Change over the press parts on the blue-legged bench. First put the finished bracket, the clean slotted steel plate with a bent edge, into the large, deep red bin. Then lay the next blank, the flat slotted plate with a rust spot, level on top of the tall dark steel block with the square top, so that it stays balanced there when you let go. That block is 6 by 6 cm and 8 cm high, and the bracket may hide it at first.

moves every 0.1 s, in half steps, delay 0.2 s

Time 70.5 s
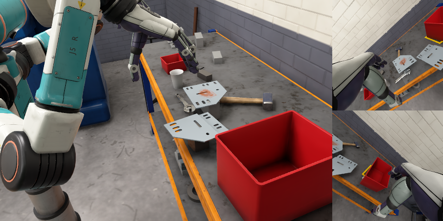C531 R494551379500600500598500522093t515490622i521603619m504605623r487605619l472601598e437570340 L465557509500600500402500478093t515510622i521397619m504395623r487394619l472399598e408562558

hold
R499510508501500494500t500504500i500497501m500496500r500496500l500498501e490506488 L502504500504504501500t500496500i500503501m500504500r500504500l500502501e495496503
R499530522504498488500t500507500i500494502m500493500r500493500l500495503e477522477 L504512499508512499500t500493500i500506502m500507500r500507500l500505503e489492507
R497552536507496481500t500510500i500491503m500490500r500490500l500493504 L506520497514518500500t500490500i500509503m500510500r500510500l500507504e484484510
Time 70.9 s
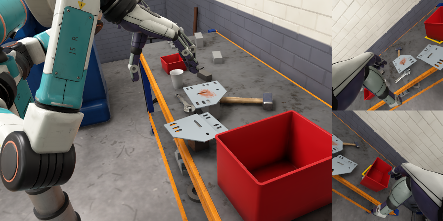C531 R494551379500600500598500522093t515490622i521603619m504605623r487605619l472601598e437570340 L465557509500600500402500478093t515510622i521397619m504395623r487394619l472399598e408562558

R498566546510496475500t500511500i500490503m500489500r500490500l500494503 L508526497518522501500t500489500i500510503m500511500r500511500l500506503e482484512
R495574552510496471500t500511500i500489502m500489500r500489500l501493503 L510528497520526501500t500489500i500511502m500511500r500511500l501507503e482486512
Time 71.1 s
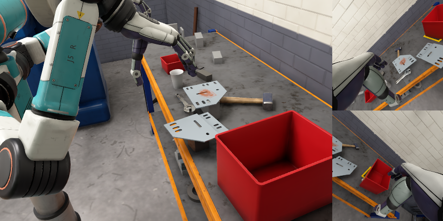C531 R494556382506600502597494523089t515495622i521599620m504600623r488600620l472598600e435572338 L466558509500600504401501484089t515505622i521401620m504400623r488400620l472402600e407561559

R492578555510496469500t500511500i500489501m500489500r500489500l501492503 L512532498522528501500t500489500i500511501m500511500r500511500l501508503e484492512
R490580559510496469500t500510500i500489501m500489500r500489500l501491503 L512532498522528499500t500490500i500511501m500511500r500511500l501509503e489496509
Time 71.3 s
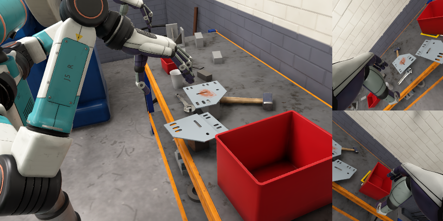C531 R494564388516599505596483524076t515502622i521593622m504593623r488593620l472594602e430578334 L467562509500599512400501493076t515498622i521407622m504407623r488407620l472406602e405559560

R488582559510496469500t500507500i500489500m500489500r500489500l500490503 L510532497522528499500t500493500i500511500m500511500r500511500l500510503
R486582559510496469500t500506500i500495500m500495500r500496500l500491502 L510532497522528501500t500494500i500505500m500505500r500504500l500509502
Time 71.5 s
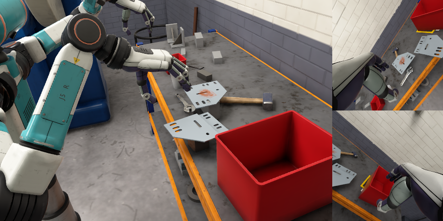C531 R494572394528596509593471524062t515509622i521585623m504586623r488586620l472589604e424583329 L469565509502598521400501504062t515491622i521415623m504414623r488414620l472411604e404558561

R484580558510494469500t500505500i500498500m500495500r500496500l500497501 L512534498524528501500t500495500i500502500m500505500r500504500l500503501
R481582560511494467500t500502500i500499500m500499500r500497500l500497501 L512534498524526501500t500498500i500501500m500501500r500503500l500503501
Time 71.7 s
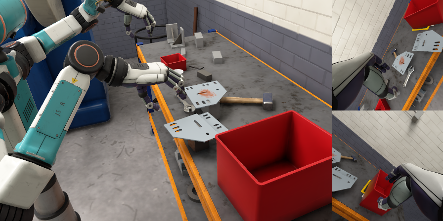C531 R493579399536593512589462524053t515512622i521581623m504581623r488581620l472584606e418586326 L470568509503596527401500512053t515488622i521419623m504419623r488419620l472416606e403558561

R481582560511494467500t500504499i500492499m500495499 L512532498524526499500t500496499i500508499m500505499
R482582558510494469500t500497500i500498500m500499500l500501500 L510534497524526499500t500503500i500502500m500501500l500499500
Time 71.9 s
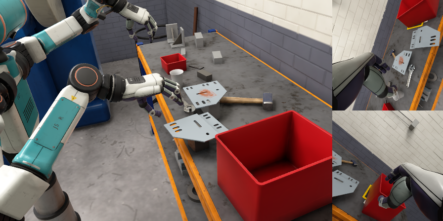C531 R491590407549586517582448524047t515516622i521579623m504578623r488579620l472580607e413589323 L472572510507593537403497525047t515484622i521421623m504422623r488421620l472420607e404560561

R482582556510496469500t500501500l500499500 L510534497524526501500t500499500l500501500
R480584556511496467500t500504499i500499500m500499500 L510534497524526501500t500496499i500501500m500501500
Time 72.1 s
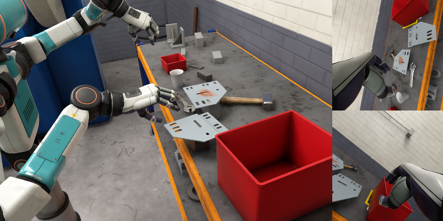C531 R489599414558578522575438524042t515518622i521574623m504576623r488577620l472579607e410596324 L473576509511589545406494534042t515482622i521426623m504424623r488423620l472421607e404561561

R480582556511496467500t501517496i500491499m500495499 L510534497524528501500t501483496i500509499m500505499
R482584554511496467500t500501500i500501500m500501500 L510534499524526501500t500499500i500499500m500499500
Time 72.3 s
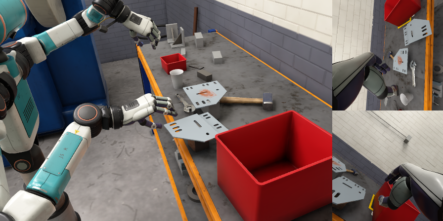C531 R488605419564572525569431523044t515516622i521575623m504576623r488576620l472580607e408607327 L474579510514586550409491540044t515484622i521425623m504424623r488424620l472420607e405562561

R484584554511496467500m500502500e414620583 L510534499524526501500m500498500
R489582547508498471500e420596584 L510532497524524501500
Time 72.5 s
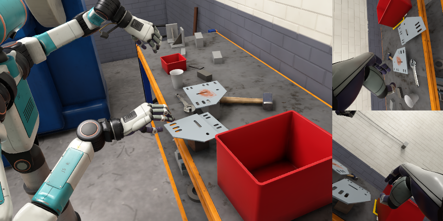C531 R486616427574560530557420520031t516526620i521570622m504573622r488576620l472578607e401622333 L476583509520580557415485550031t516474620i521430622m504427622r488424620l472422607e405564561

R492572539505498477500i500502500e425578586 L508528499522522501500i500498500
R497564536505498480500e426568593 L506524499518518501500e502516500
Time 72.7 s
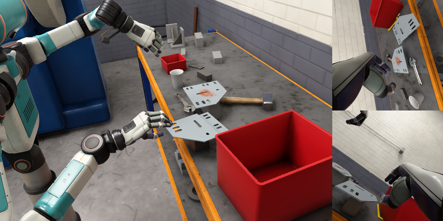C531 R484625433580550534547413517040t515521622i521575623m504576623r488576620l472578607e392635342 L478587510525574562420480557040t515479622i521425623m504424623r488424620l472422607e405565561

R500560528504498486500e444552583 L506522499516516500500
R503552523501498492500e470530554 L506518499514514500500
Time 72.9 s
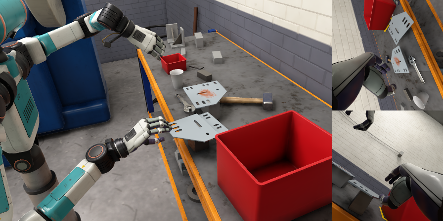C531 R484633437583543535540410516042t515519622i521576623m504576623r488576620l472578607e383644352 L479590510530569566425475561042t515481622i521424623m504424623r488424620l472422607e405566561

R503528510e491512523 L504510499
R499506504500500498500e499502506 L500502500502502500500
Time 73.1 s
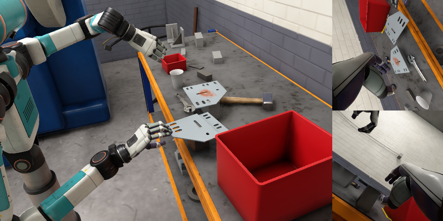C531 R484639440585539536536408515042t515519622i521576623m504576623r488576620l472578607e377650361 L480592510534565568428471563042t515481622i521424623m504424623r488424620l472422607e406568561

L498500500
R500498500
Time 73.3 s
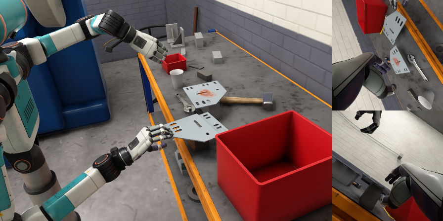C531 R484641441585538536535407515042t515519622i521576623m504576623r488576620l472578607e375652364 L480593510535564569430470564042t515481622i521424623m504424623r488424620l472422607e406568561

hold
R502498498t500502500i500498500m500499500r500497500l500491501
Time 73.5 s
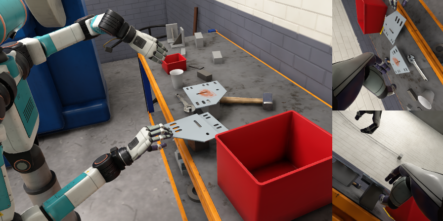C531 R484641441585538536534407515042t515519622i521576623m504576623r488576620l472578607e375651364 L480593510535564569430469564042t515481622i521424623m504424623r488424620l472422607e406568561

R510498503t500505500i500496500m500496500r500494500l500488501
R521500509i500496500r500494500
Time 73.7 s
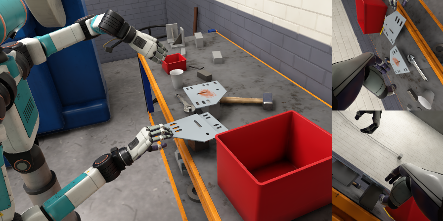C531 R484641441585538536534407515042t515519622i521576623m504576623r488576620l472578607e376651364 L480593510535564569430469564042t515481622i521424623m504424623r488424620l472422607e406568561

R531500512t500505500i500496500m500496500r500494500l501496500
R536500515t500504500i500496500m500496500r500494500l500497500
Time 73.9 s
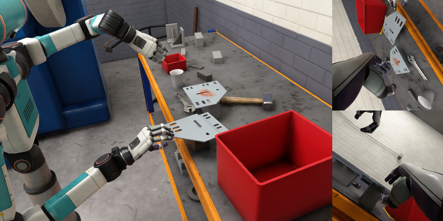C531 R486641442585538536534407515037t515522622i521573623m504574623r488572620l472569608e376652364 L480593510535564569430469564042t515481622i521424623m504424623r488424620l472422607e406568561

R538500515t500504500i500496500m500496500r500494500l500494500
R536500515t500504500i500496500m500496500r500494500l500493500
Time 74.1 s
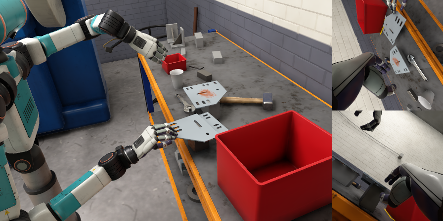C531 R488641443585538536534407515033t515524622i521572623m504572623r488570620l472567608e379652367 L480593510535564569430469564042t515481622i521424623m504424623r488424620l472422607e406568561

R531500512t500504500i500496500m500496500r500494500l500492499
R523500509t500504500i500496500m500496500r500494500l500492499
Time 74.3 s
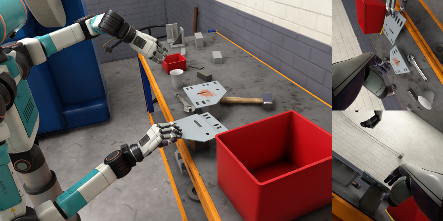C531 R494642445585538536534407515027t515527622i521569623m504569623r488565620l472563608e383653369 L480593510535564569430469564042t515481622i521424623m504424623r488424620l472422607e406568561

R514498504t500505500i500495500m500496500r500494500
Rt500505500i500495499m500496500r500494500l500498500
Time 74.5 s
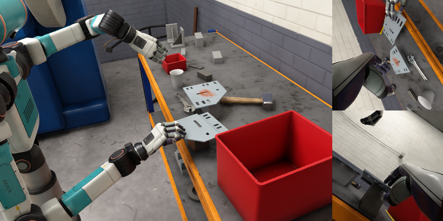C531 R496642446585538536534407515024t515528622i521567623m504567623r488562620l472559608e386653371 L480593510535564569430469564042t515481622i521424623m504424623r488424620l472422607e406568561

Rt500505500i500495499m500496500r500494500l501499500
Rt500505500m500496500r500495499
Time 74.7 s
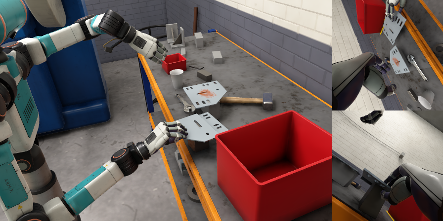C531 R498642447585538536534407515017t515532622i521563623m504564623r488558620l472554607e387653372 L480593510535564569430469564042t515481622i521424623m504424623r488424620l472422607e406568561

Rt500505500i500499500m500496500r500498499
R498500500502500500500t500505500m500496500
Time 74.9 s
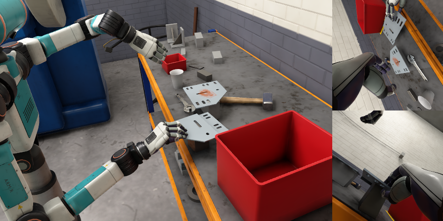C531 R498642447585538536534407515011t515535622i521560622m504562623r487555620l472554607e388653372 L480593510535564569430469564042t515481622i521424623m504424623r488424620l472422607e406568561

Rt500503500m500496500
Rt500500499i500499500m500496500
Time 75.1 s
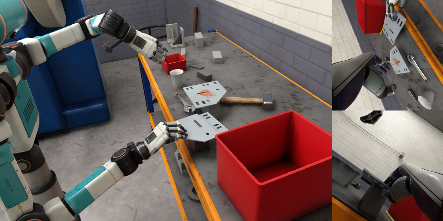C531 R498641447585538536534407515008t515537622i521559622m504560623r487554620l473554607e388653372 L480593510535564569430469564042t515481622i521424623m504424623r488424620l472422607e406568561

Rm500496500r500499500
Ri500497499m499500500
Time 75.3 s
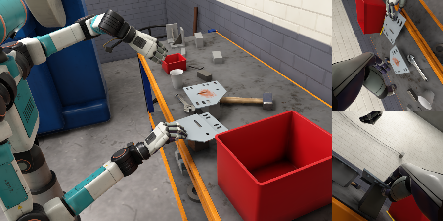C531 R498642447585537537534407514005t515538623i521560622m504557623r487555620l473554607e387653372 L480593510535564569430469564042t515481622i521424623m504424623r488424620l472422607e406568561

Ri500496499m500501500
hold
R500500500i500502501
Ri500502501
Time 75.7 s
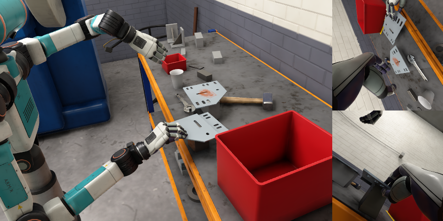C531 R498642447585537537534407514005t515537622i521556621m504557623r487555620l473554607e387653372 L480593510535564569430469564042t515481622i521424623m504424623r488424620l472422607e406568561

Ri500498500
Ri500496499
Ri500495499
Rt500507498m500497499r501497499l500499500
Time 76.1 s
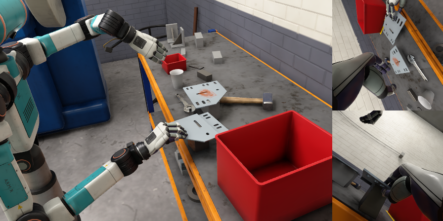C531 R498642447585537537534407514005t515537622i521557622m504557623r487555620l473554607e388653372 L480593510535564569430469564042t515481622i521424623m504424623r488424620l472422607e406568561

Rt502520491i499490496m500494497r501496498
Rt504531483i499484493m501490495r501494498
Rt505533481i498482492m501490495r501494497
Rl500499500
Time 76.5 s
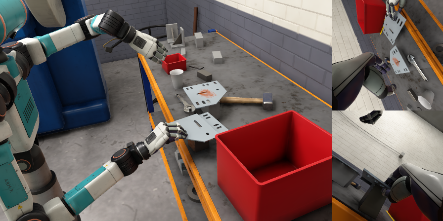C531 R498642447585537537534407514002t515539621i521554621m504556623r488554620l473553607e388653372 L480593510535564569430469564042t515481622i521424623m504424623r488424620l472422607e406568561

Rt505535480i493483492m500490496l500497499
Ri495482492
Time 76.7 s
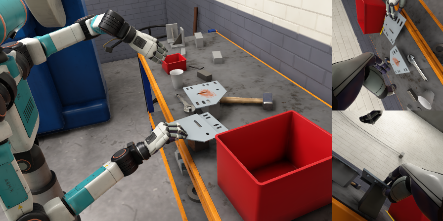C531 R498642447585537537534407514000t516539621i526553620m505555622r488554620l473553607e388653372 L480593510535564569430469564042t515481622i521424623m504424623r488424620l472422607e406568561

R502492498497502506500r500496498l500499500e497502508
R504480501494500511500e503500505
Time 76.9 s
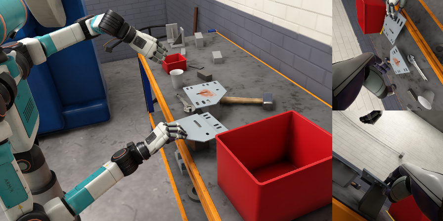C531 R498642447585537537534407514000t516539621i524553621m505554622r488554619l473552607e388653372 L480593510535564569430469564042t515481622i521424623m504424623r488424620l472422607e406568561

R506468503494500517500
R510466503491500523500
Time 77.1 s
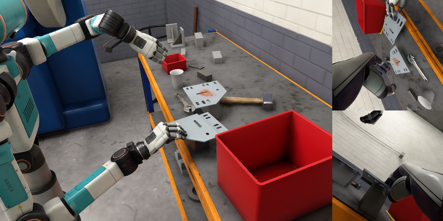C531 R498641447585539536536408515000t515540621i521553621m504555623r488554619l472550606e387653372 L480593510535564569430469564042t515481622i521424623m504424623r488424620l472422607e406568561

R512468502488500529500
R512464504487500533500
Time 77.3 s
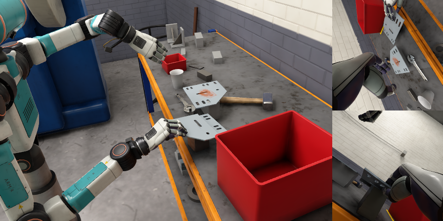C531 R498638447583544536540410517000t515540621i520553620m504554623r487554619l472551606e391652370 L480593510535564569430469564042t515481622i521424623m504424623r488424620l472422607e406568561

R513460508487500535500
R515462508485500536500
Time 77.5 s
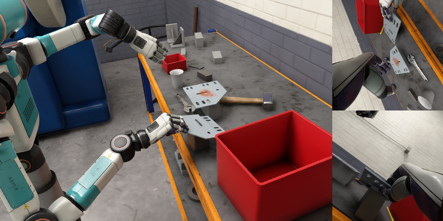C531 R500635447578554533549416521000t515540621i520553620m504554623r487554619l472551606e402645361 L480593509535564569430469564042t515481622i521424623m504424623r488424620l472422607e406568561

R519464509485498536500
R521462509487498535500
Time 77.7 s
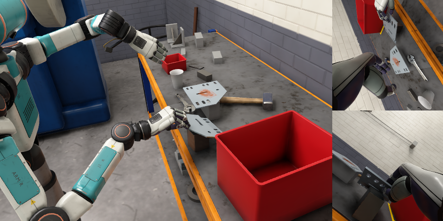C531 R501631448570565530560424525000t515540621i520553620m504554623r487554619l472551606e412638358 L480593510535564569430469564042t515481622i521424623m504424623r488424620l472422607e406568561

R523462511487500533500e574442519
R527462512487500533500m501489495
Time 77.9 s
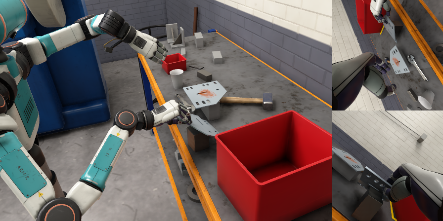C531 R503629449560575526569434530000t515540621i520553621m504554623r487554619l472551606e422631357 L480593510535564569430469564042t515481622i521424623m504424623r488424620l472422607e406568561

R530462514487500535500
R532462515487500535500
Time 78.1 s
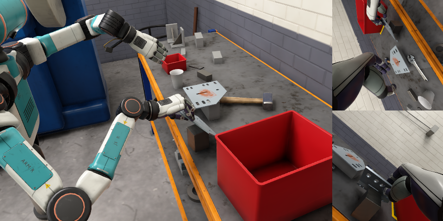C531 R506626450550584521577445533000t515540621i520553621m504554623r487554619l472551606e430625359 L480593510535564569430469564042t515481622i521424623m504424623r488424620l472422607e406568561

R538464517487500533500
R542462520488502531500
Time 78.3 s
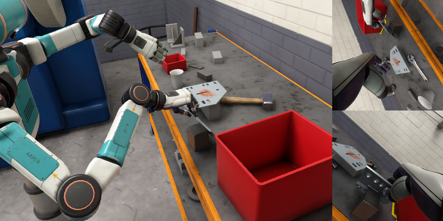C531 R508624451542589518582454536000t515540621i520553621m505554623r487554619l472551606e437619364 L480593510535564569430469564042t515481622i521424623m504424623r488424620l472422607e406568561

R545452523490502529500
R547442523490502525500
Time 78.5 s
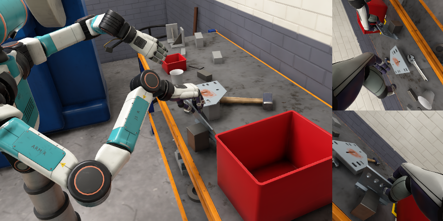C531 R512621452530595512587468538000t515540621i520553621m506554623r487554619l472551606e443614369 L480593510535564569430469564042t515481622i521424623m504424623r488424620l472422607e406568561

R538428519494500517500
R524416514497500510500i500480491m499489494r501498499
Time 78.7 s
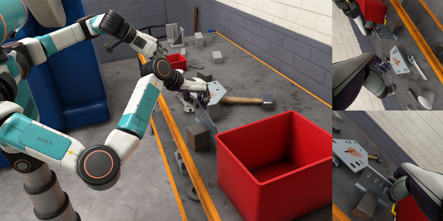C531 R517618455515599506591484539000t515541621i520553621m506554623r487554619l472551606e449608377 L480593510535564569430469564042t515481622i521424623m504424623r488424620l472422607e406568561

R514402502
R505396493503500496500
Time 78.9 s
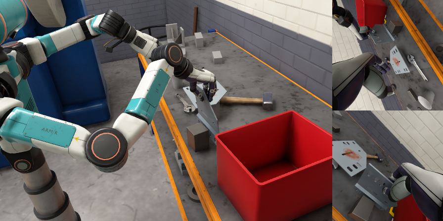C531 R521611457507600503591492540000t516541621i520554621m506554623r488553618l472551606e453601384 L480593510535564569430469564042t515481622i521424623m504424623r488424620l472422607e406568561

R504394482503498492500 L500506500506506501500
R506398469503498492500 L504516499514512500500
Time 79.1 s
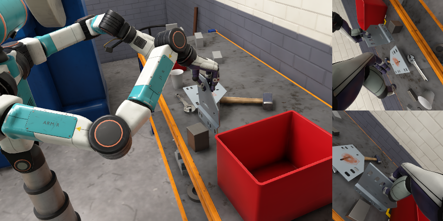C531 R523602457506600502592494540000t516541621i520555621m505554623r488553618l472551606e456595387 L480593510535564569430469564042t515481622i521424623m504424623r488424620l472422607e406568561

R513406451503498492500e503454476 L508526499520518501500
R517416438503498492500i499478490r500499500e501456468 L510530497524522501500
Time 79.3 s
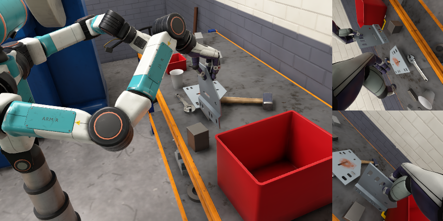C531 R524591455508600503591491540000t516541621i520555621m504554623r488553618l472551606e457589387 L481593510536563569431468565042t515481622i521424623m504424623r488424620l472422607e406568561

R523432422503498494500e497466463 L510534497526524502500
R524444415503498494500e494474459 L510534497526524502500
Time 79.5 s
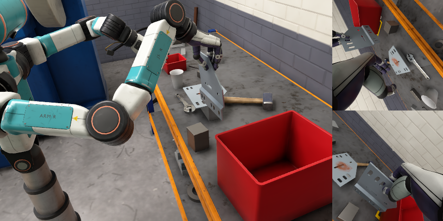C531 R526581451511599505590488541000t516541621i520555621m504554623r488553618l472551606e458584385 L482596510540557571435463567042t515481622i521424623m504424623r488424620l472422607e406569561

R527458409501498494500e490482456 L512534500528524502500
R528466405501498492500e487486452 L512534500528526502500
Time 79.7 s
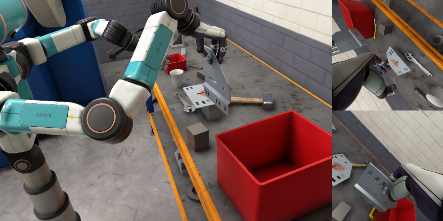C531 R528574443513599506590486542000t516541621i521555621m504554623r488553619l472551606e457581381 L484600510547551573442456568042t515481622i521424623m504424623r488424620l472422607e407570560

R528478401503498492500 L510536499528526502500
R530482399503498492500 L510536501528524502500
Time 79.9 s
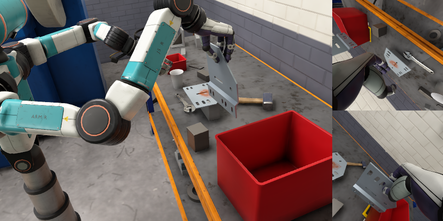C531 R532570433515599506589484542000t516541621i521555621m504554623r488553619l472551606e457579376 L486603510553543573448448568042t515481622i521424623m504424623r488424620l472422607e407571560

R530490399501498494500 L510536501528522502500
R528492401501498494500 L510536503528522502500
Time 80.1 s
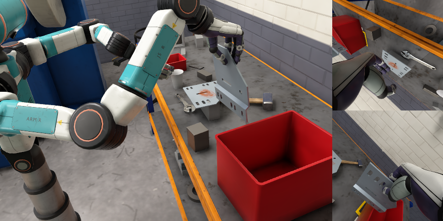C531 R534568425517598507589482543000t516541621i521555621m504554623r488553619l472551606e455578371 L487606509558538572454442568042t515481622i521424623m504424623r488424620l472422607e407572560

R528496403503498494500 L510534503528524502500
R527498407503498494500 L508532501526522502500
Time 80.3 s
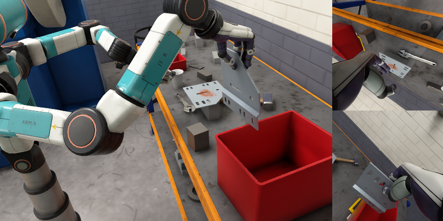C531 R539568411519598508588479544000t516541621i521555621m504554623r488553619l472551606e453577367 L489611510565529570462433564042t515481622i521424623m504424623r488424620l472422607e408574559

R523498422501498494500 L506526501522518501500
R517498440501498494500 L506520501518514501500
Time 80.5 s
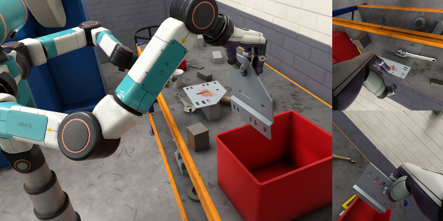C531 R542568403520597509587478544000t516541621i521555621m504554623r488553619l472551606e452577363 L490614510570524568466428560042t515481622i521424623m504424623r488424620l472422607e408575559

R507494465 L502512502512508500500
L498504502
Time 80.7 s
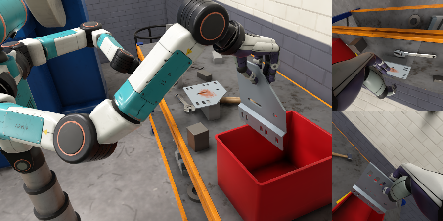C531 R546569391522597510586476545000t516541621i521555621m504554623r488553619l472551606e451576361 L492618510576517563472421554042t515481622i521424623m504424623r488424620l472422607e408576559

hold
R495492503
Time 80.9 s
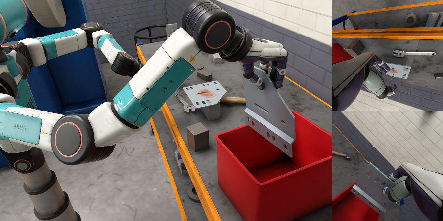C531 R547569387523597510585474545000t516541621i521555621m504554623r488553619l472551606e451576360 L492619510578514561474418551042t515481622i521424623m504424623r488424620l472422607e409576558

hold
hold
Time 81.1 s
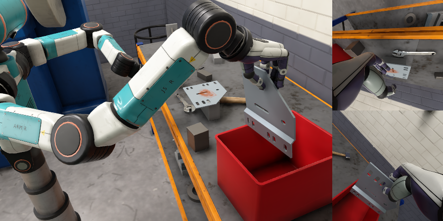C531 R547569387524597510585474545000t516541621i521555621m504554623r488553619l472551606e451575360 L492620510578513561474418551042t515481622i521424623m504424623r488424620l472422607e409576558

hold
R494490501 L496496501
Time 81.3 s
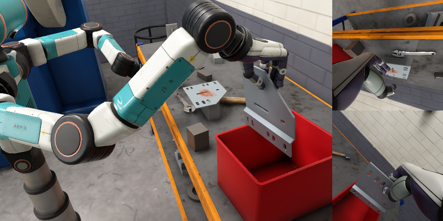C531 R547569387524597510585474545000t516541621i521555621m504554623r488553619l472551606e451576360 L492620510578514561474418551042t515481622i521424623m504424623r488424620l472422607e409576558

hold
hold
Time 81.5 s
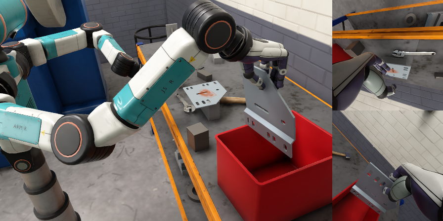C531 R547569387524597510586474545000t516541621i521555621m504554623r488553619l472551606e451576360 L492620510578514561474418551042t515481622i521424623m504424623r488424620l472422607e409576558

hold
R492514499502504500500t504532480m501488493r499499500 L498506500506506501500
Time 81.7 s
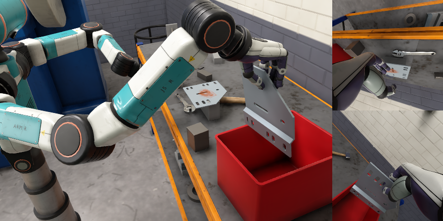C531 R547569387524597510585474545000t516541621i521555621m504554623r488553619l472551606e451576360 L492619510578514561474418551042t515481622i521424623m504424623r488424620l472422607e409576559

R488540496502508500500 L498514500514510502500
R491568495 L498522500520514501500
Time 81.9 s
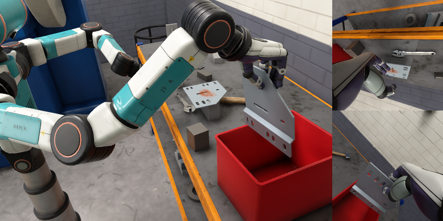C531 R547569387524597510586474545000t516541621i521555621m504554623r488553619l472551606e451576360 L492619510578514561474418551042t515481622i521424623m504424623r488424620l472422607e409576559

R494582497500502502500 L500528500524518501500
R496592499e477552479 L502532502526518502500
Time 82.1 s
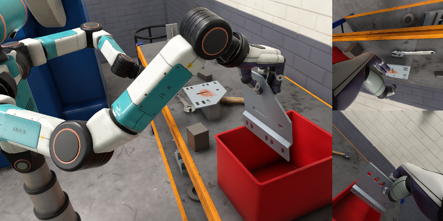C531 R546574387523597510587474542000t516541621i521555621m507554623r487554619l472551606e449580358 L492621510580511559477415548042t515481622i521424623m504424623r488424620l472422607e409576558

R496594501500500502500e476548481 L503532505528518502500e507500495
R496596499e478548487 L505530505528520502500
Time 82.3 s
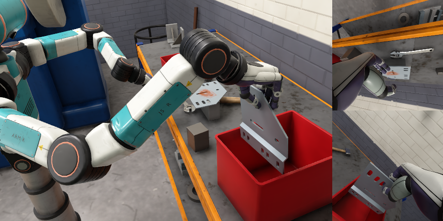C531 R546581386523597510587475542000t516541621i521555621m508554623r487554620l472551606e447586356 L492623509583508556479412543042t515481622i521424623m504424623r488424620l472422607e409577558

R498592500502500502500i498479490m497487492r501497499e479544491 L508528503528520502500
R498584500 L509532505528520504500
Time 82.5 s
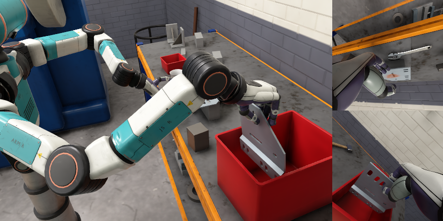C531 R546595386522597509588476542000t516541621i521555621m508554623r487554619l472551606e445592354 L493628510587502549484407533042t515481622i521424623m504424623r488424620l472422607e410578558

R498574502 L511532506528518504500
R496554499 L511530506526518502500
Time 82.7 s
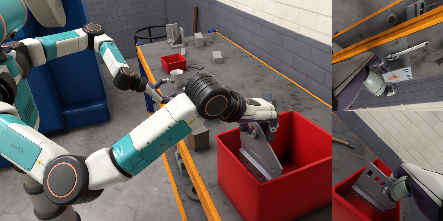C531 R546606386521597510588477542000t516541621i521554621m508554623r487554619l472551606e442597353 L495631510591498542487404524042t515481622i521424623m504424623r488424620l472422607e410578557

R494534499i498479491m496486492 L511528506524518501500
R494518499 L511522506522516501500
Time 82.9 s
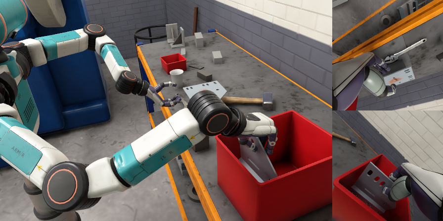C531 R546615386521597510588477542000t517541621i521554621m509553622r487553619l472551606e441601352 L496634510594495535489402514042t515481622i521424623m504424623r488424620l472422607e411578556

R492508499 L509516505516512502500
R494500499t504533480m498487493r500499500 L503508505508506501500
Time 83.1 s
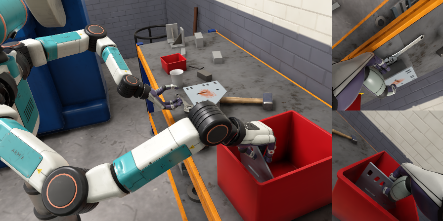C531 R546620386521597510588477542000t517541621i521555621m508554622r487553619l472551606e439603352 L498638511596493528491401506042t515481622i521424623m504424623r488424620l472422607e412579555

hold
hold
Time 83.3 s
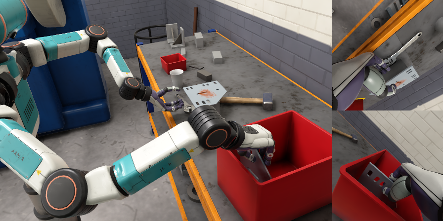C531 R545622386521597510588477542000t516541621i521554621m507553622r487553619l472551606e439604352 L499640511597492523492400499042t515481622i521424623m504424623r488424620l472422607e412580555

hold
R498500500t502518491i499489496m498493496
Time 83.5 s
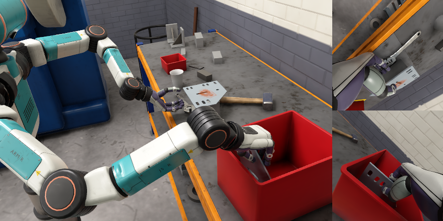C531 R545622386521597510588477542000t516541621i521554621m507553622r487553619l472551606e439604351 L499640511597491522491400498042t515481622i521424623m504424623r488424620l472422607e412580555

Rt500499500i500499500m499500500r500500499
Ri500501500m500501500r500501500l500501500
R498500500
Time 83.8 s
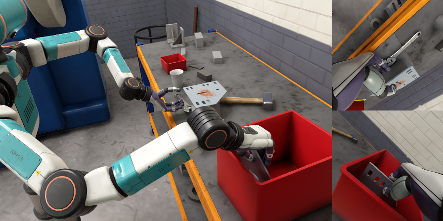C531 R545622386521597510588477542000t516541621i521555621m506554622r487553620l472551606e439604352 L499640511597491522491400498042t515481622i521424623m504424623r488424620l472422607e412580555

Rt500501499i500501500m501501499r500502500l500502500
Rt500500499i500501500m501501499r500502500l500502500
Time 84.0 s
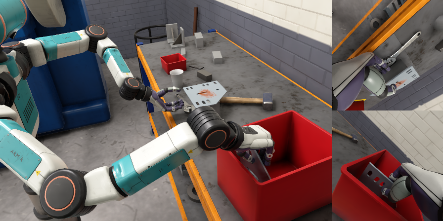C531 R545622386521597510588477542002t516538622i521556621m507555623r487554619l472551606e439604352 L499640511597491522491400498042t515481622i521424623m504424623r488424620l472422607e412580555

Rt500496499i500505501m501505500r500506500l500505501
Rt499493500i500507501m499507501r500508500l500507501
Rt499494501i500505501m498506501l500509501
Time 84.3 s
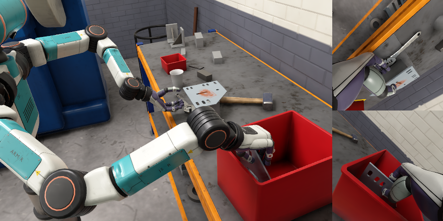C531 R545622386521597510588477542003t516538621i521557622m507556622r487555619l472553607e438604351 L499640511597491522491400498042t515481622i521424623m504424623r488424620l472422607e412580555

Rt499497501m498503500l500507500
Rm498500500l500506500
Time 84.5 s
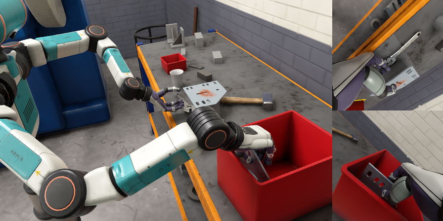C531 R545622386521597510588477542013t516533621i521562623m507561623r487561619l472557608e438604351 L499640511597491522491400498042t515481622i521424623m504424623r488424620l472422607e412580555

Rl500504500
Rt500502500m499500500l500502500
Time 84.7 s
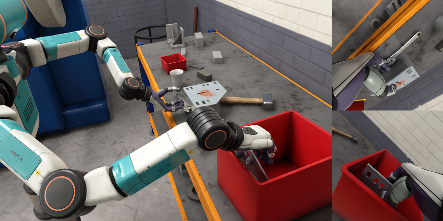C531 R545622386521597510588477542016t515531622i521562623m506562623r487563619l472562608e438604351 L499640511597491522491400498042t515481622i521424623m504424623r488424620l472422607e412580555

hold
hold
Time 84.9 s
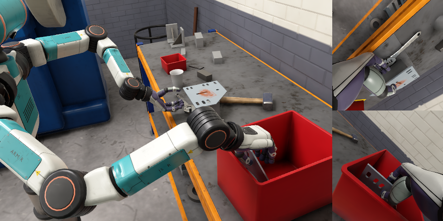C531 R545622386521597510588477542015t515532622i521562623m504562623r487563619l472565608e438604351 L499640511597491522491400498042t515481622i521424623m504424623r488424620l472422607e412580555

Rt499502500
hold
R502500500
hold
R500498502498500500500
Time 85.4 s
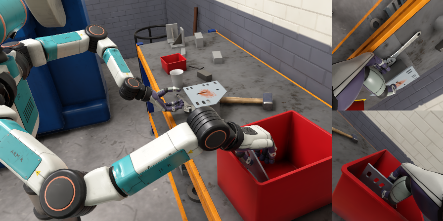C531 R545622386521597510588477542014t515533622i521562623m504562623r487563619l472565608e438604351 L499640511597491522491400498042t515481622i521424623m504424623r488424620l472422607e412580555

hold
Rt501500499
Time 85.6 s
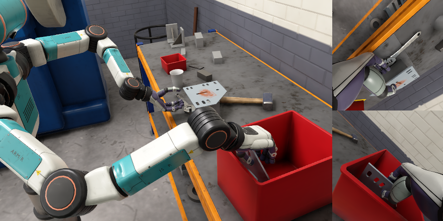C531 R545622386521597510588477542014t514533622i521562623m504562623r487563619l472565608e439604352 L499640511597491522491400498042t515481622i521424623m504424623r488424620l472422607e412580555

L502500500t500498500i500501500m500501500r500502500l500508501
R496496497 L510500501t500495500i500504500m500504500r500506500l500512501
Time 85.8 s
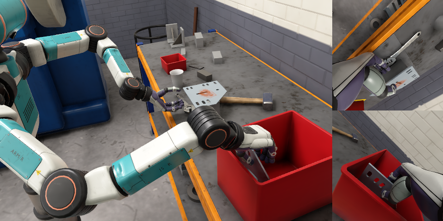C531 R545622386521597509588477542014t514533622i521562623m504562623r487563619l472565608e439604352 L499640511597491522491400498042t515481622i521424623m504424623r488424620l472422607e412580555

R490492497 L522500505502500500500l500510501
R486486496t500501500 L533502507t500496500i500505500m500504500r500506500
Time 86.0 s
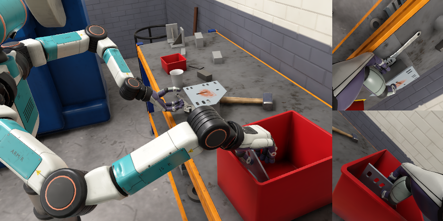C531 R545622386521597509588477542014t515533622i521562623m504562623r487563619l472565608e439604352 L499640511597491522491400498042t515481622i521424623m504424623r488424620l472424607e412580555

R486484496 L539502508t500496500i500504500m500504500r500506500l501500500
R487484494 L541502510t500496500i500504500m500504500r500506500l501502500
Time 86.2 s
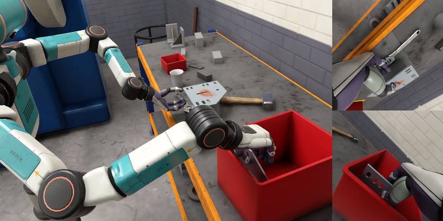C531 R544621385521597509588477542015t515533622i521562623m504562623r487563619l472565608e438604351 L503640512597491522492400498034t515477622i521428623m504427623r488429620l472433608e413580554

R485482494 L541502510t500496500i500504500m500504500r500506500l500506500
R483482494 L535502507t500496500i500504500m500504500r500506500l500496500
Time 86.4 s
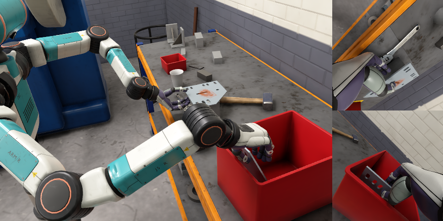C531 R542620385521597509588477542015t515532622i521562623m504562623r487563619l472565608e437604350 L507640513597491522491400497030t515475622i521430623m504430623r488433620l472433608e415580552

R483482494 L527500506t500496500i500504500m500504500r500506500l500498500
R483482494 L514500502t500496500i500505500m500504500r500506500l500500499
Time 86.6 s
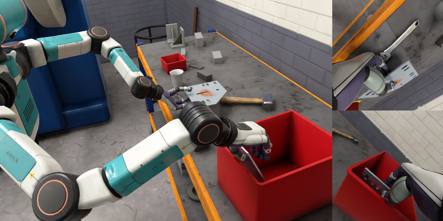C531 R541618384521597509588477542014t515533622i521562623m504562623r487563619l472565608e436603348 L512641514597491522491400498025t515472622i521433623m504432623r488436620l472436608e416580551

R481478493 Lt500496500i500505499m500504500r500506500l500498500
R477468493t500498501 Lt499495500i500505499m500504500r500506500l500499500
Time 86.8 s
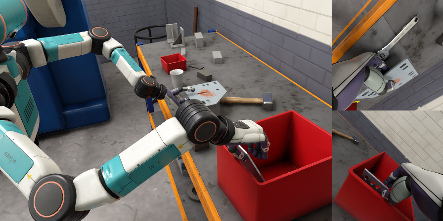C531 R539616384521597509588477542012t515535621i521562623m504562623r487563619l472565608e435603347 L515641514597491522491400498020t515470622i521435623m504435623r488440620l472433608e417580549

R473458490502500498500t500499501 Lt499495500m500504500r500505500l500501500
R467446489503500494500 Lt500496500i500501500m500504500l500500499
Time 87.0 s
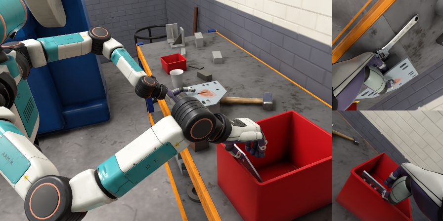C531 R537613383521597509588477542013t515534622i521562623m504562623r487563619l472565608e434602345 L515641514597491522492400498015t516468622i521439622m504437623r488444620l472433608e417581549

R460438486503500494500 Lt500496500m500504500r500501499
R456436486503500494500 Lt500496500m500504500l500502500
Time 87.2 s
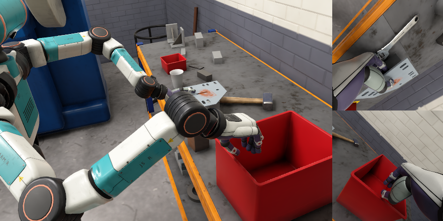C531 R534608382522597510588476541014t515533622i521562623m504562623r487563619l472565608e433601343 L515641514597491522492400498010t515465622i521440622m504440623r487446620l472434608e417581549

R458438486503500492500 Lt500496500i500501500m500504500l500505500
R465446487503500494500 Lt500499500m500504500
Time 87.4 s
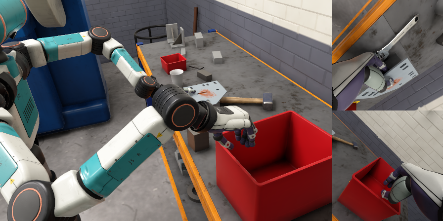C531 R530601380525596511587473541014t515533623i521562623m504562623r487563619l472565608e430599339 L515641514597491522492400498007t515463622i521440622m504442623r487446620l472433607e417581549

R471458490503500496500 Lt500501499i500502499m500504500l500504500
R484476496500500498500 Li500504499m500499500
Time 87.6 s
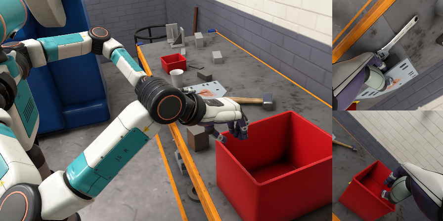C531 R525595379528595511586470541014t515533623i521562623m504562623r487563619l472565608e427597336 L515641514597491522492400498004t515462622i521441622m504444623r487445620l472436608e417581549

R494492499 Li500502500m500499500l500503500
Li500498500l501503500
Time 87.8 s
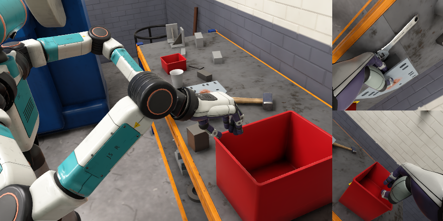C531 R523591378529595512586469540014t515533623i521562623m504562623r487563619l472565608e425595333 L515641514597491522492400498004t515463622i521442622m504445623r487445620l472438608e417581549

Li500498501l501503500
Lt500501501i500502500l500503500
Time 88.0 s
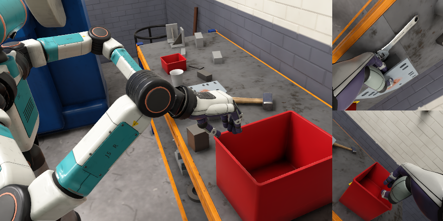C531 R523591378529595512586469540014t515533623i521562623m504562623r487563619l472565608e425595333 L515641514597491522492400498004t515463621i521444621m504444623r487445620l472440608e417581549

Li500504499l500504499
Li500505499l500504499
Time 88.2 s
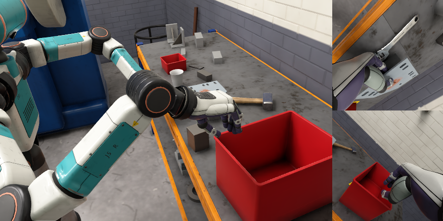C531 R523591378529595512586469541014t515533623i521562623m504562623r487563619l472565608e425595333 L515641514597491522492400498005t515463621i521442622m504444623r487445620l473442608e417581549

Lt500498500i500501500m500501500r500501500
Lt502484494i499507498m500505498r500502499l500503500
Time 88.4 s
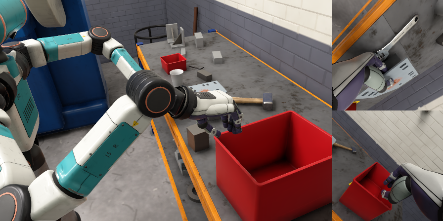C531 R523591378529595512586469541014t515533623i521562623m504562623r487563619l472565608e425595333 L515641514597491522492400498005t515464622i521445621m504444623r487445620l472445607e417581549

Lt504472486i499513495m500509496r501504498
Lt505466479i499518492m501511494r501506498
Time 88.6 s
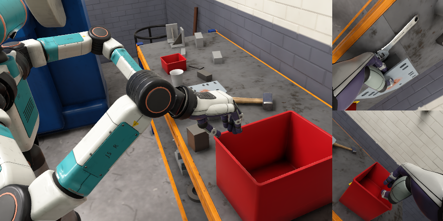C531 R523591378529595512586469541014t515533623i521562623m504562623r487563619l472565608e425595333 L515641514597491522492400498003t515463622i521445621m504444623r487446620l472446607e417581549

Lt505468480i499518492l501502500
Lt505467481i499519492m501511495r501505498
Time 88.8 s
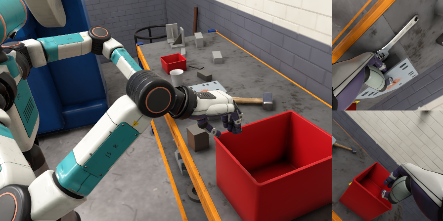C531 R523591378529595512586469541014t515533623i521562623m504562623r487563619l472565608e425595333 L515641514597491522492400497000t515460621i521446621m504446623r487446619l472447607e417581549

Lr501506498l501502499
hold
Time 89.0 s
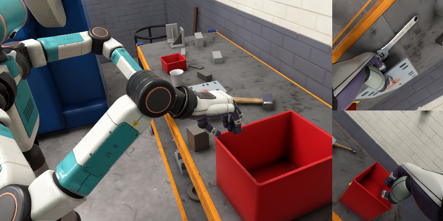C531 R523591378529595512586469541014t515533623i521562623m504562623r487563619l472565608e425595333 L515641514597491522492400497000t515460621i520447621m505446622r487446620l472448607e417580549

L498496500501500496500t505467480
L498490500502500488500e500502500
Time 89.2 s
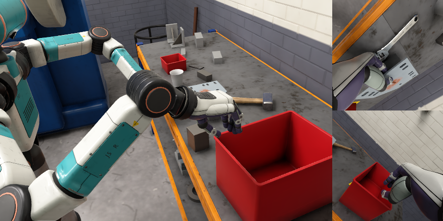C531 R523591378529595512586469541014t515533623i521562623m504562623r487563619l472565608e425595333 L515641514597491522492400497000t515460621i520447620m505446623r488447619l472448607e417580549

L498480500503500480500i499517492l500494501
L499470496504502474500
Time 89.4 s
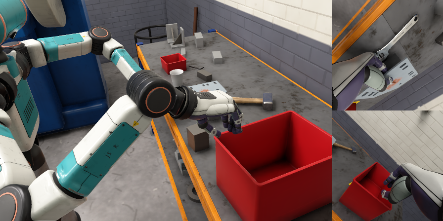C531 R523591378529595512586469541014t515533623i521562623m504562623r487563619l472565608e425595333 L515641514597489522490401497000t515460621i520447620m505446623r488447620l473448606e417581549

L496466485504506472500
L490464468503514476500l500497501
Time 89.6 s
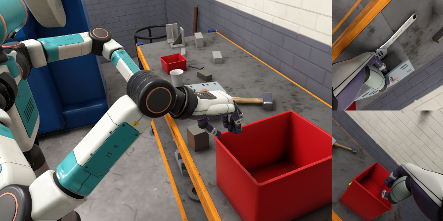C531 R523591378529595512586469541014t515533623i521562623m504562623r487563619l472565608e425595333 L515639514596481521482402495000t515460621i521447621m505446623r488447620l473446607e417581549

L487464450503522480500
L481470431502530488500
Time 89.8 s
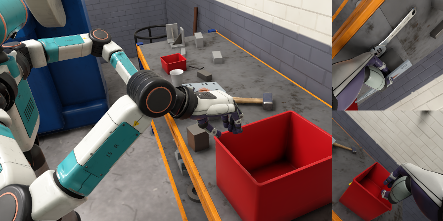C531 R523591378529595512586469541014t515533623i521562623m504562623r487563619l472565608e425595333 L514636512594473518473404494000t515460621i522446621m505445623r488447620l473442607e417583550

L479480420499534494500m500512494r501506497l500502500
L476490414499536496500
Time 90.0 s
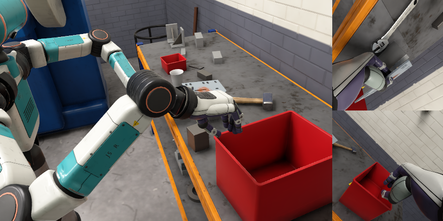C531 R523591378529595512586469541014t515533623i521562623m504562623r487563619l472565608e425595333 L512632505594468509468405496000t515460621i522447621m505445623r488447620l473441608e416583550

L476498412501538496500e505504493
L476502410501538496500r500505498l500502500e510504487
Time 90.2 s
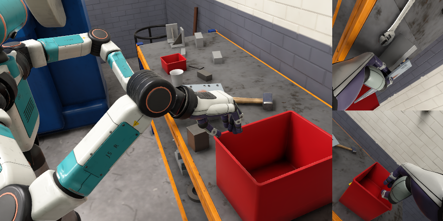C531 R523591378529595512586469541014t515533623i521562623m504562623r487563619l472565608e425595333 L511631498594467499467406500000t515460621i522447621m504446623r488447620l473441608e416583551

L478504414499538496500e508508489
L477510416498536498500
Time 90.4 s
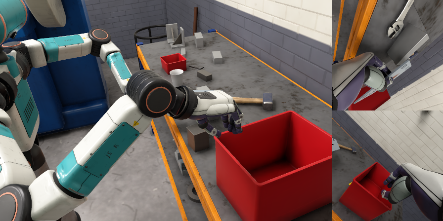C531 R523591378529595512586469541014t515533623i521562623m504562623r487563619l472565608e425595333 L508632486593467483467406505000t515460621i522446621m503446623r488447619l473443607e416583550

L478512424498534498500i498518492l500502500
L483512437498528498500
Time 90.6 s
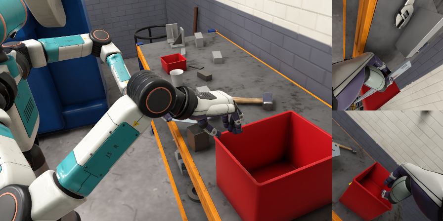C531 R523591378529595512586469541014t515533623i521562623m504562623r487563619l472565608e425595333 L506632478590467473468406509000t515460621i522446621m503446623r487447619l473444607e417583549

L490506458498520498500
L495500481
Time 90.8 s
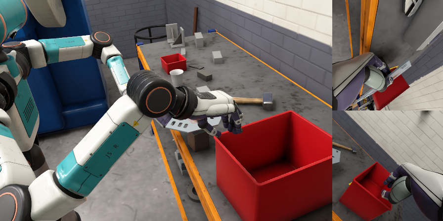C531 R523591378529595512586469541014t515533623i521562623m504562623r487563619l472565608e425595333 L503635467585467459470406514000t515460621i521446621m503446623r487447619l473445607e418585547

Li500519491l500502500
hold
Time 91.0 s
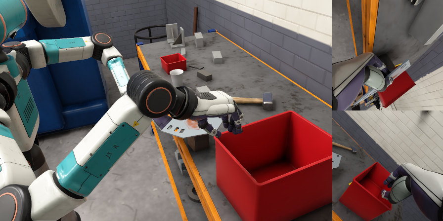C531 R523591378529595512586469541014t515533623i521562623m504562623r487563619l472565608e425595333 L502636463582467454471406515000t515460621i520446621m503446623r487448619l473446607e419586546

hold
hold
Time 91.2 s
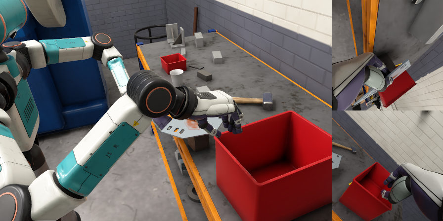C531 R523591378529595512586469541014t515533623i521562623m504562623r487563619l472565608e425595333 L502636463582467454471406515000t515460621i520446621m503446623r487448619l473447607e419587546

R498498500 L500494500497500495500t505468481i500519492l500501500
hold
L500494500
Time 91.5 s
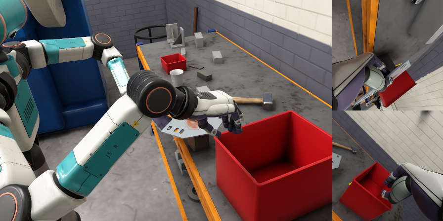C531 R523591378529595512586469541014t515533623i521562623m504562623r487563619l472565608e425595333 L502636463582467454471406515000t515460621i519446621m503446623r487448619l473448607e419587546

hold
hold
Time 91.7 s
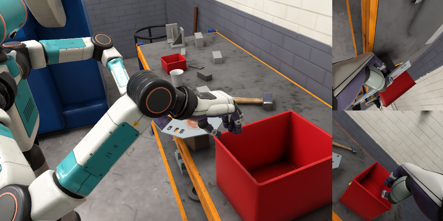C531 R523591378529595512586469541014t515533623i521562623m504562623r487563619l472565608e425595333 L502636463582466454470406516000t515460621i521446621m503446623r487447619l473448607e419587546

L500500500498500500500t504467481l500501500
L500506500501500504500
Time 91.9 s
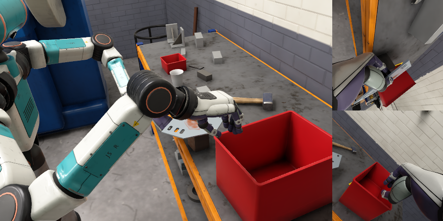C531 R523591378529595512586469541014t515533623i521562623m504562623r487563619l472565608e425595333 L502636463582466454470406516000t515460621i521447621m503446623r487447619l473448607e419587546

L498512500503500508500
L498512500505500511500
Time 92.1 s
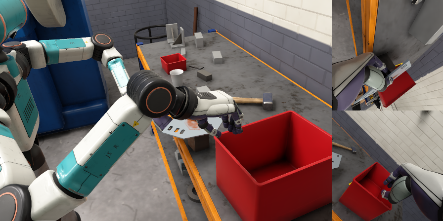C531 R523591378529595512586469541014t515533623i521562623m504562623r487563619l472565608e425595333 L502637463583467454471406516000t515460622i521447621m503446623r487447619l473449606e419587546

L498512500506500513500
L500508500508500515500
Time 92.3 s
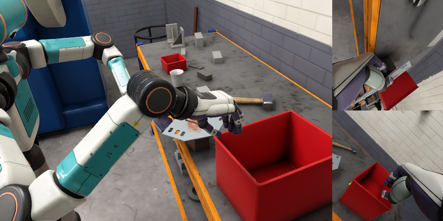C531 R523591378529595512586469541014t515533623i521562623m504562623r487563619l472565608e425595333 L502639463584472453475404514000t515460622i521447621m503446623r487447619l473449606e420586545

L498508500508500515500
L498504500506500513500
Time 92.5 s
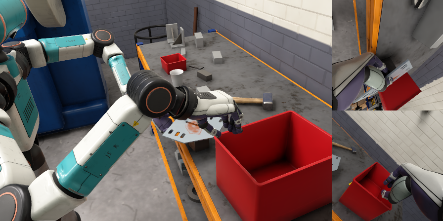C531 R523591378529595512586469541014t515533623i521562623m504562623r487563619l472565608e425595333 L502640464585478453481402510000t515460622i521447621m503446623r487447619l473449606e421583544

L498502500
L498500500
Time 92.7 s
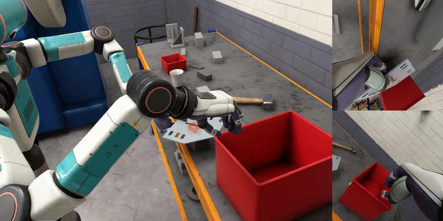C531 R523591378529595512586469541014t515533623i521562623m504562623r487563619l472565608e425595333 L502642463586484452486401507000t515460622i521447621m503446623r487447619l473449606e423578542

hold
L500498500500500502500
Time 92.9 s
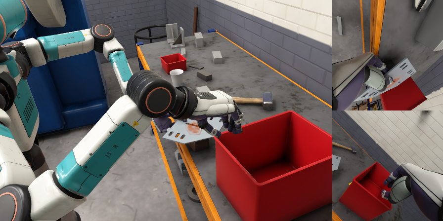C531 R523591378529595512586469541014t515533623i521562623m504562623r487563619l472565608e425595333 L502642463587486452488401507000t515460622i521447621m503446623r487447619l473449606e423576541

Lt504468481l500502500
hold
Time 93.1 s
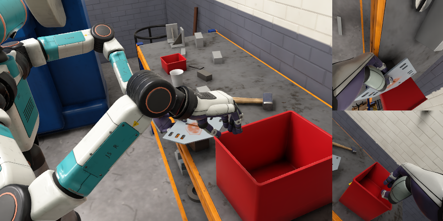C531 R523591378529595512586469541014t515533623i521562623m504562623r487563619l472565608e425595333 L502642463587486452488401507000t515460622i521447621m503446623r487447619l473449606e423576541

L498500500502500500500t503475487i499514495m501508496r501504498l500501500
Lt501491497i499505499m501503499r500501500
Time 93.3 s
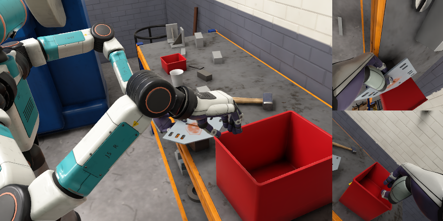C531 R523591378529595512586469541014t515533623i521562623m504562623r487563619l472565608e425595333 L502642463587487452489401506000t515460622i521447621m503446623r487447619l472449606e424576541

Lt500501500i499500500m500499500r500499500l500499500
Li498499500
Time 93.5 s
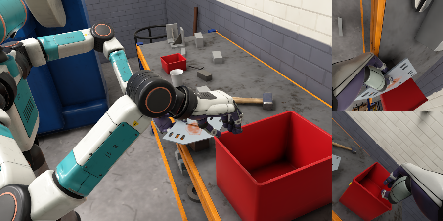C531 R523591378529595512586469541014t515533623i521562623m504562623r487563619l472565608e425595333 L502642463587487452488401505000t515460622i522447621m503447623r487447619l472449606e424575541

Li499499500m500499499r500499500l500499500
Lt500500499i500499500m500499499r500499500l500499500
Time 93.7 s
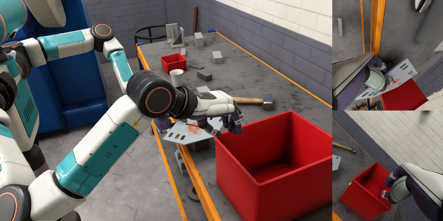C531 R523591378529595512586469541014t515533623i521562623m504562623r487563619l472565608e425595333 L502642463587487452488401505001t515462622i522446621m504445623r487446620l473449607e424575541

Lt500502500i500498501m500497500r500497500l499497501
Lt500506500i500492502m500493500r500493500l500491501
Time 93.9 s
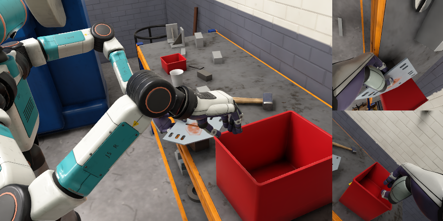C531 R523591378529595512586469541014t515533623i521562623m504562623r487563619l472565608e425595333 L502642463587487452488401505002t515462622i522445621m503445623r487445620l473448607e424575541

Lt500509500i499488502m500491500r500489500l500486501
Lt500510500i499489501m500490500r501490500l499487501
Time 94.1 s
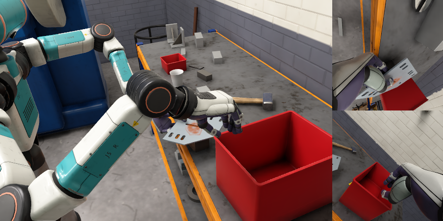C531 R523591378529595512586469541014t515533623i521562623m504562623r487563619l472565608e425595333 L502642463587487452488401505005t515463622i522443622m503443623r487444620l472446607e424575541

Lt500508500i500492500m500492500r501492500l500490500
Lr500495500l500493500
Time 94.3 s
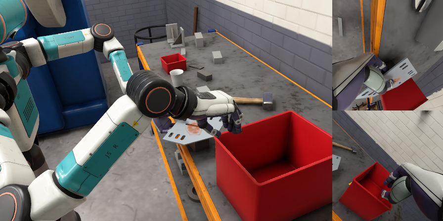C531 R523591378529595512586469541014t515533623i521562623m504562623r487563619l472565608e425595333 L502642463587487452489401505014t515467622i521438623m503438623r487439620l473439608e424575541

Lm501498500r500497500
hold
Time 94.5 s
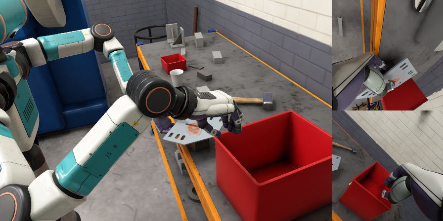C531 R523591378529595512586469541014t515533623i521562623m504562623r487563619l472565608e425595333 L502642463587487452489401505027t515474622i521431623m503431623r488432620l472431608e424575541

hold
hold
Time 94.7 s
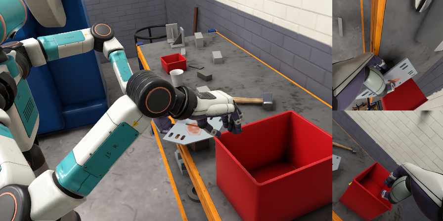C531 R523591378529595512586469541014t515533623i521562623m504562623r487563619l472565608e425595333 L502642463587487452489401505030t515475622i521430623m504430623r487430620l472428608e424575541

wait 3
L500500500
hold
L500500500
hold
hold
L487498508t500504500i500496500m500496500r500496500l500496500
L471498516t500508500i500493500m500492500r500492500l500493499
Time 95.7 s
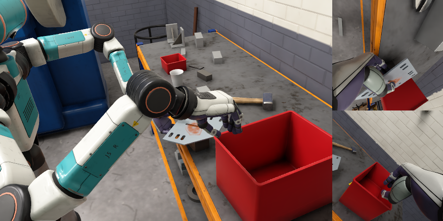C531 R523591378529595512586469541014t515533623i521562623m504562623r487563619l472565608e425595333 L502643463587487452489401505030t515475622i521430623m504430623r488430620l472428608e424576541

L456498526t500509500i500491500m500490500r500491500l500492499
L445494535500500502500l500494499
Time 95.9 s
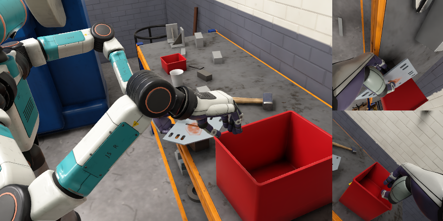C531 R523591378529595512586469541014t515533623i521562623m504562623r487563619l472565608e425595333 L501643464587488452489401505031t515475622i521429623m504430623r487429620l472427608e423575542

L444484543501500504500
L451474550503500506500e454470552
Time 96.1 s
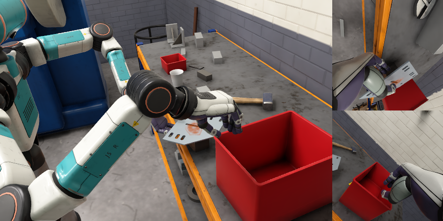C531 R523591378529595512586469541014t515533623i521562623m504562623r487563619l472565608e425595333 L498642466587488452489401505040t515480622i521425623m504425623r487424620l473423607e421575545

L462462553505500509500l500499500e451462550
L472454557507500509500e449452545
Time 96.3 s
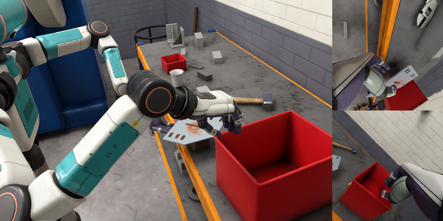C531 R523591378529595512586469541014t515533623i521562623m504562623r487563619l472565608e425595333 L490641471587489452491401505049t515484622i521420623m504420623r487420620l473419606e417573551

Re502500500 L481454550507500509500r500499500e455450536
L486462538505500509500e464458523
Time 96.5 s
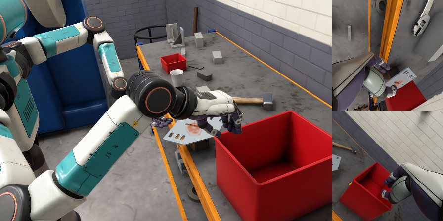C531 R523591378529595512586469541014t515533623i521562623m504562623r487563619l472565608e425595333 L486637477587493452494400503049t515484622i521420623m504420623r487420620l473418606e411569556

L495478520e480474513
L499490506e494492503
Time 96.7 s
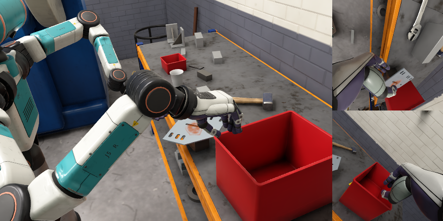C531 R523591378529595512586469541014t515533623i521562623m504562623r487563619l472565608e425595333 L483633483588497452497400501050t515484622i521420623m504420623r487420620l473418606e406563560

Re500498498 L500500500e498502502
hold
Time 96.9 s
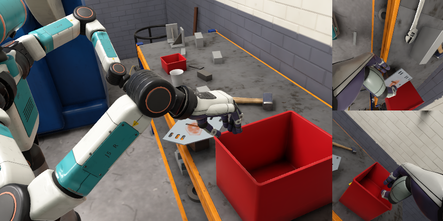C531 R523591378529595512586469541014t515533623i521562623m504562623r487563619l472565608e425595333 L483630485588500452499400500050t515484622i521420623m504420623r487419620l473418606e403560562

hold
hold
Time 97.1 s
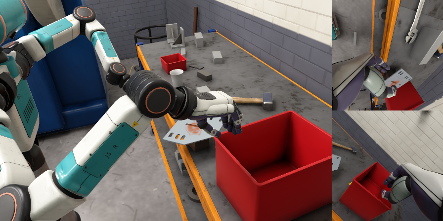C531 R523591378529595512586469541014t515533623i521562623m504562623r487563619l472565608e425595333 L483630486587500452500400500050t515484622i521420623m504420623r487419620l473418606e403560562

hold
hold
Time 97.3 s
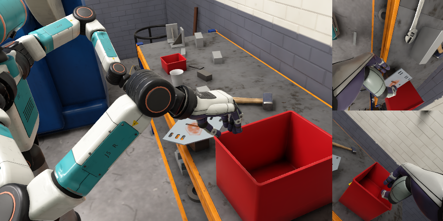C531 R523590378529595512586469541014t515533623i521562623m504562623r487563619l472565608e425594333 L483630486588500452499400500050t515484622i521420623m504420623r487419620l473418606e403560562

hold
hold
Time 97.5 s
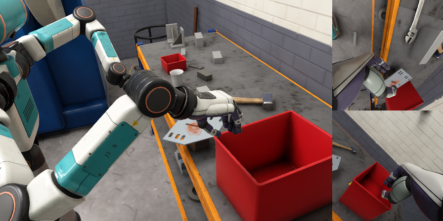C531 R523591378529595512586469541014t515533623i521562623m504562623r487563619l472565608e425594333 L483630486588500452499400500050t515484622i521420623m504420623r487419620l473418606e403560562

hold
hold
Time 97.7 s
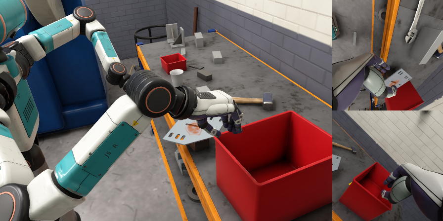C531 R523591378529595512586469541014t515533623i521562623m504562623r487563619l472565608e425594333 L483630486588500452499400500050t515484622i521420623m504420623r487419620l473418606e403560562

hold
hold
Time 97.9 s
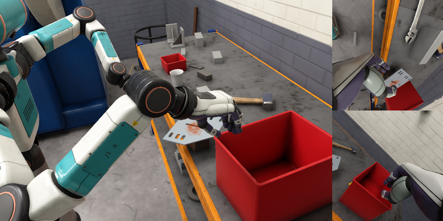C531 R523591378529595512586469541014t515533623i521562623m504562623r487563619l472565608e425594333 L483630486588500452499400500050t515484622i521420623m504420623r487419620l473418606e403561562

hold
hold
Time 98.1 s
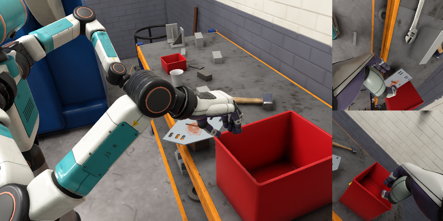C531 R523591378529595512586469541014t515533623i521562623m504562623r487563619l472565608e425594333 L483630486588500452499400500050t515484622i521420623m504420623r487419620l473418606e403561562

done
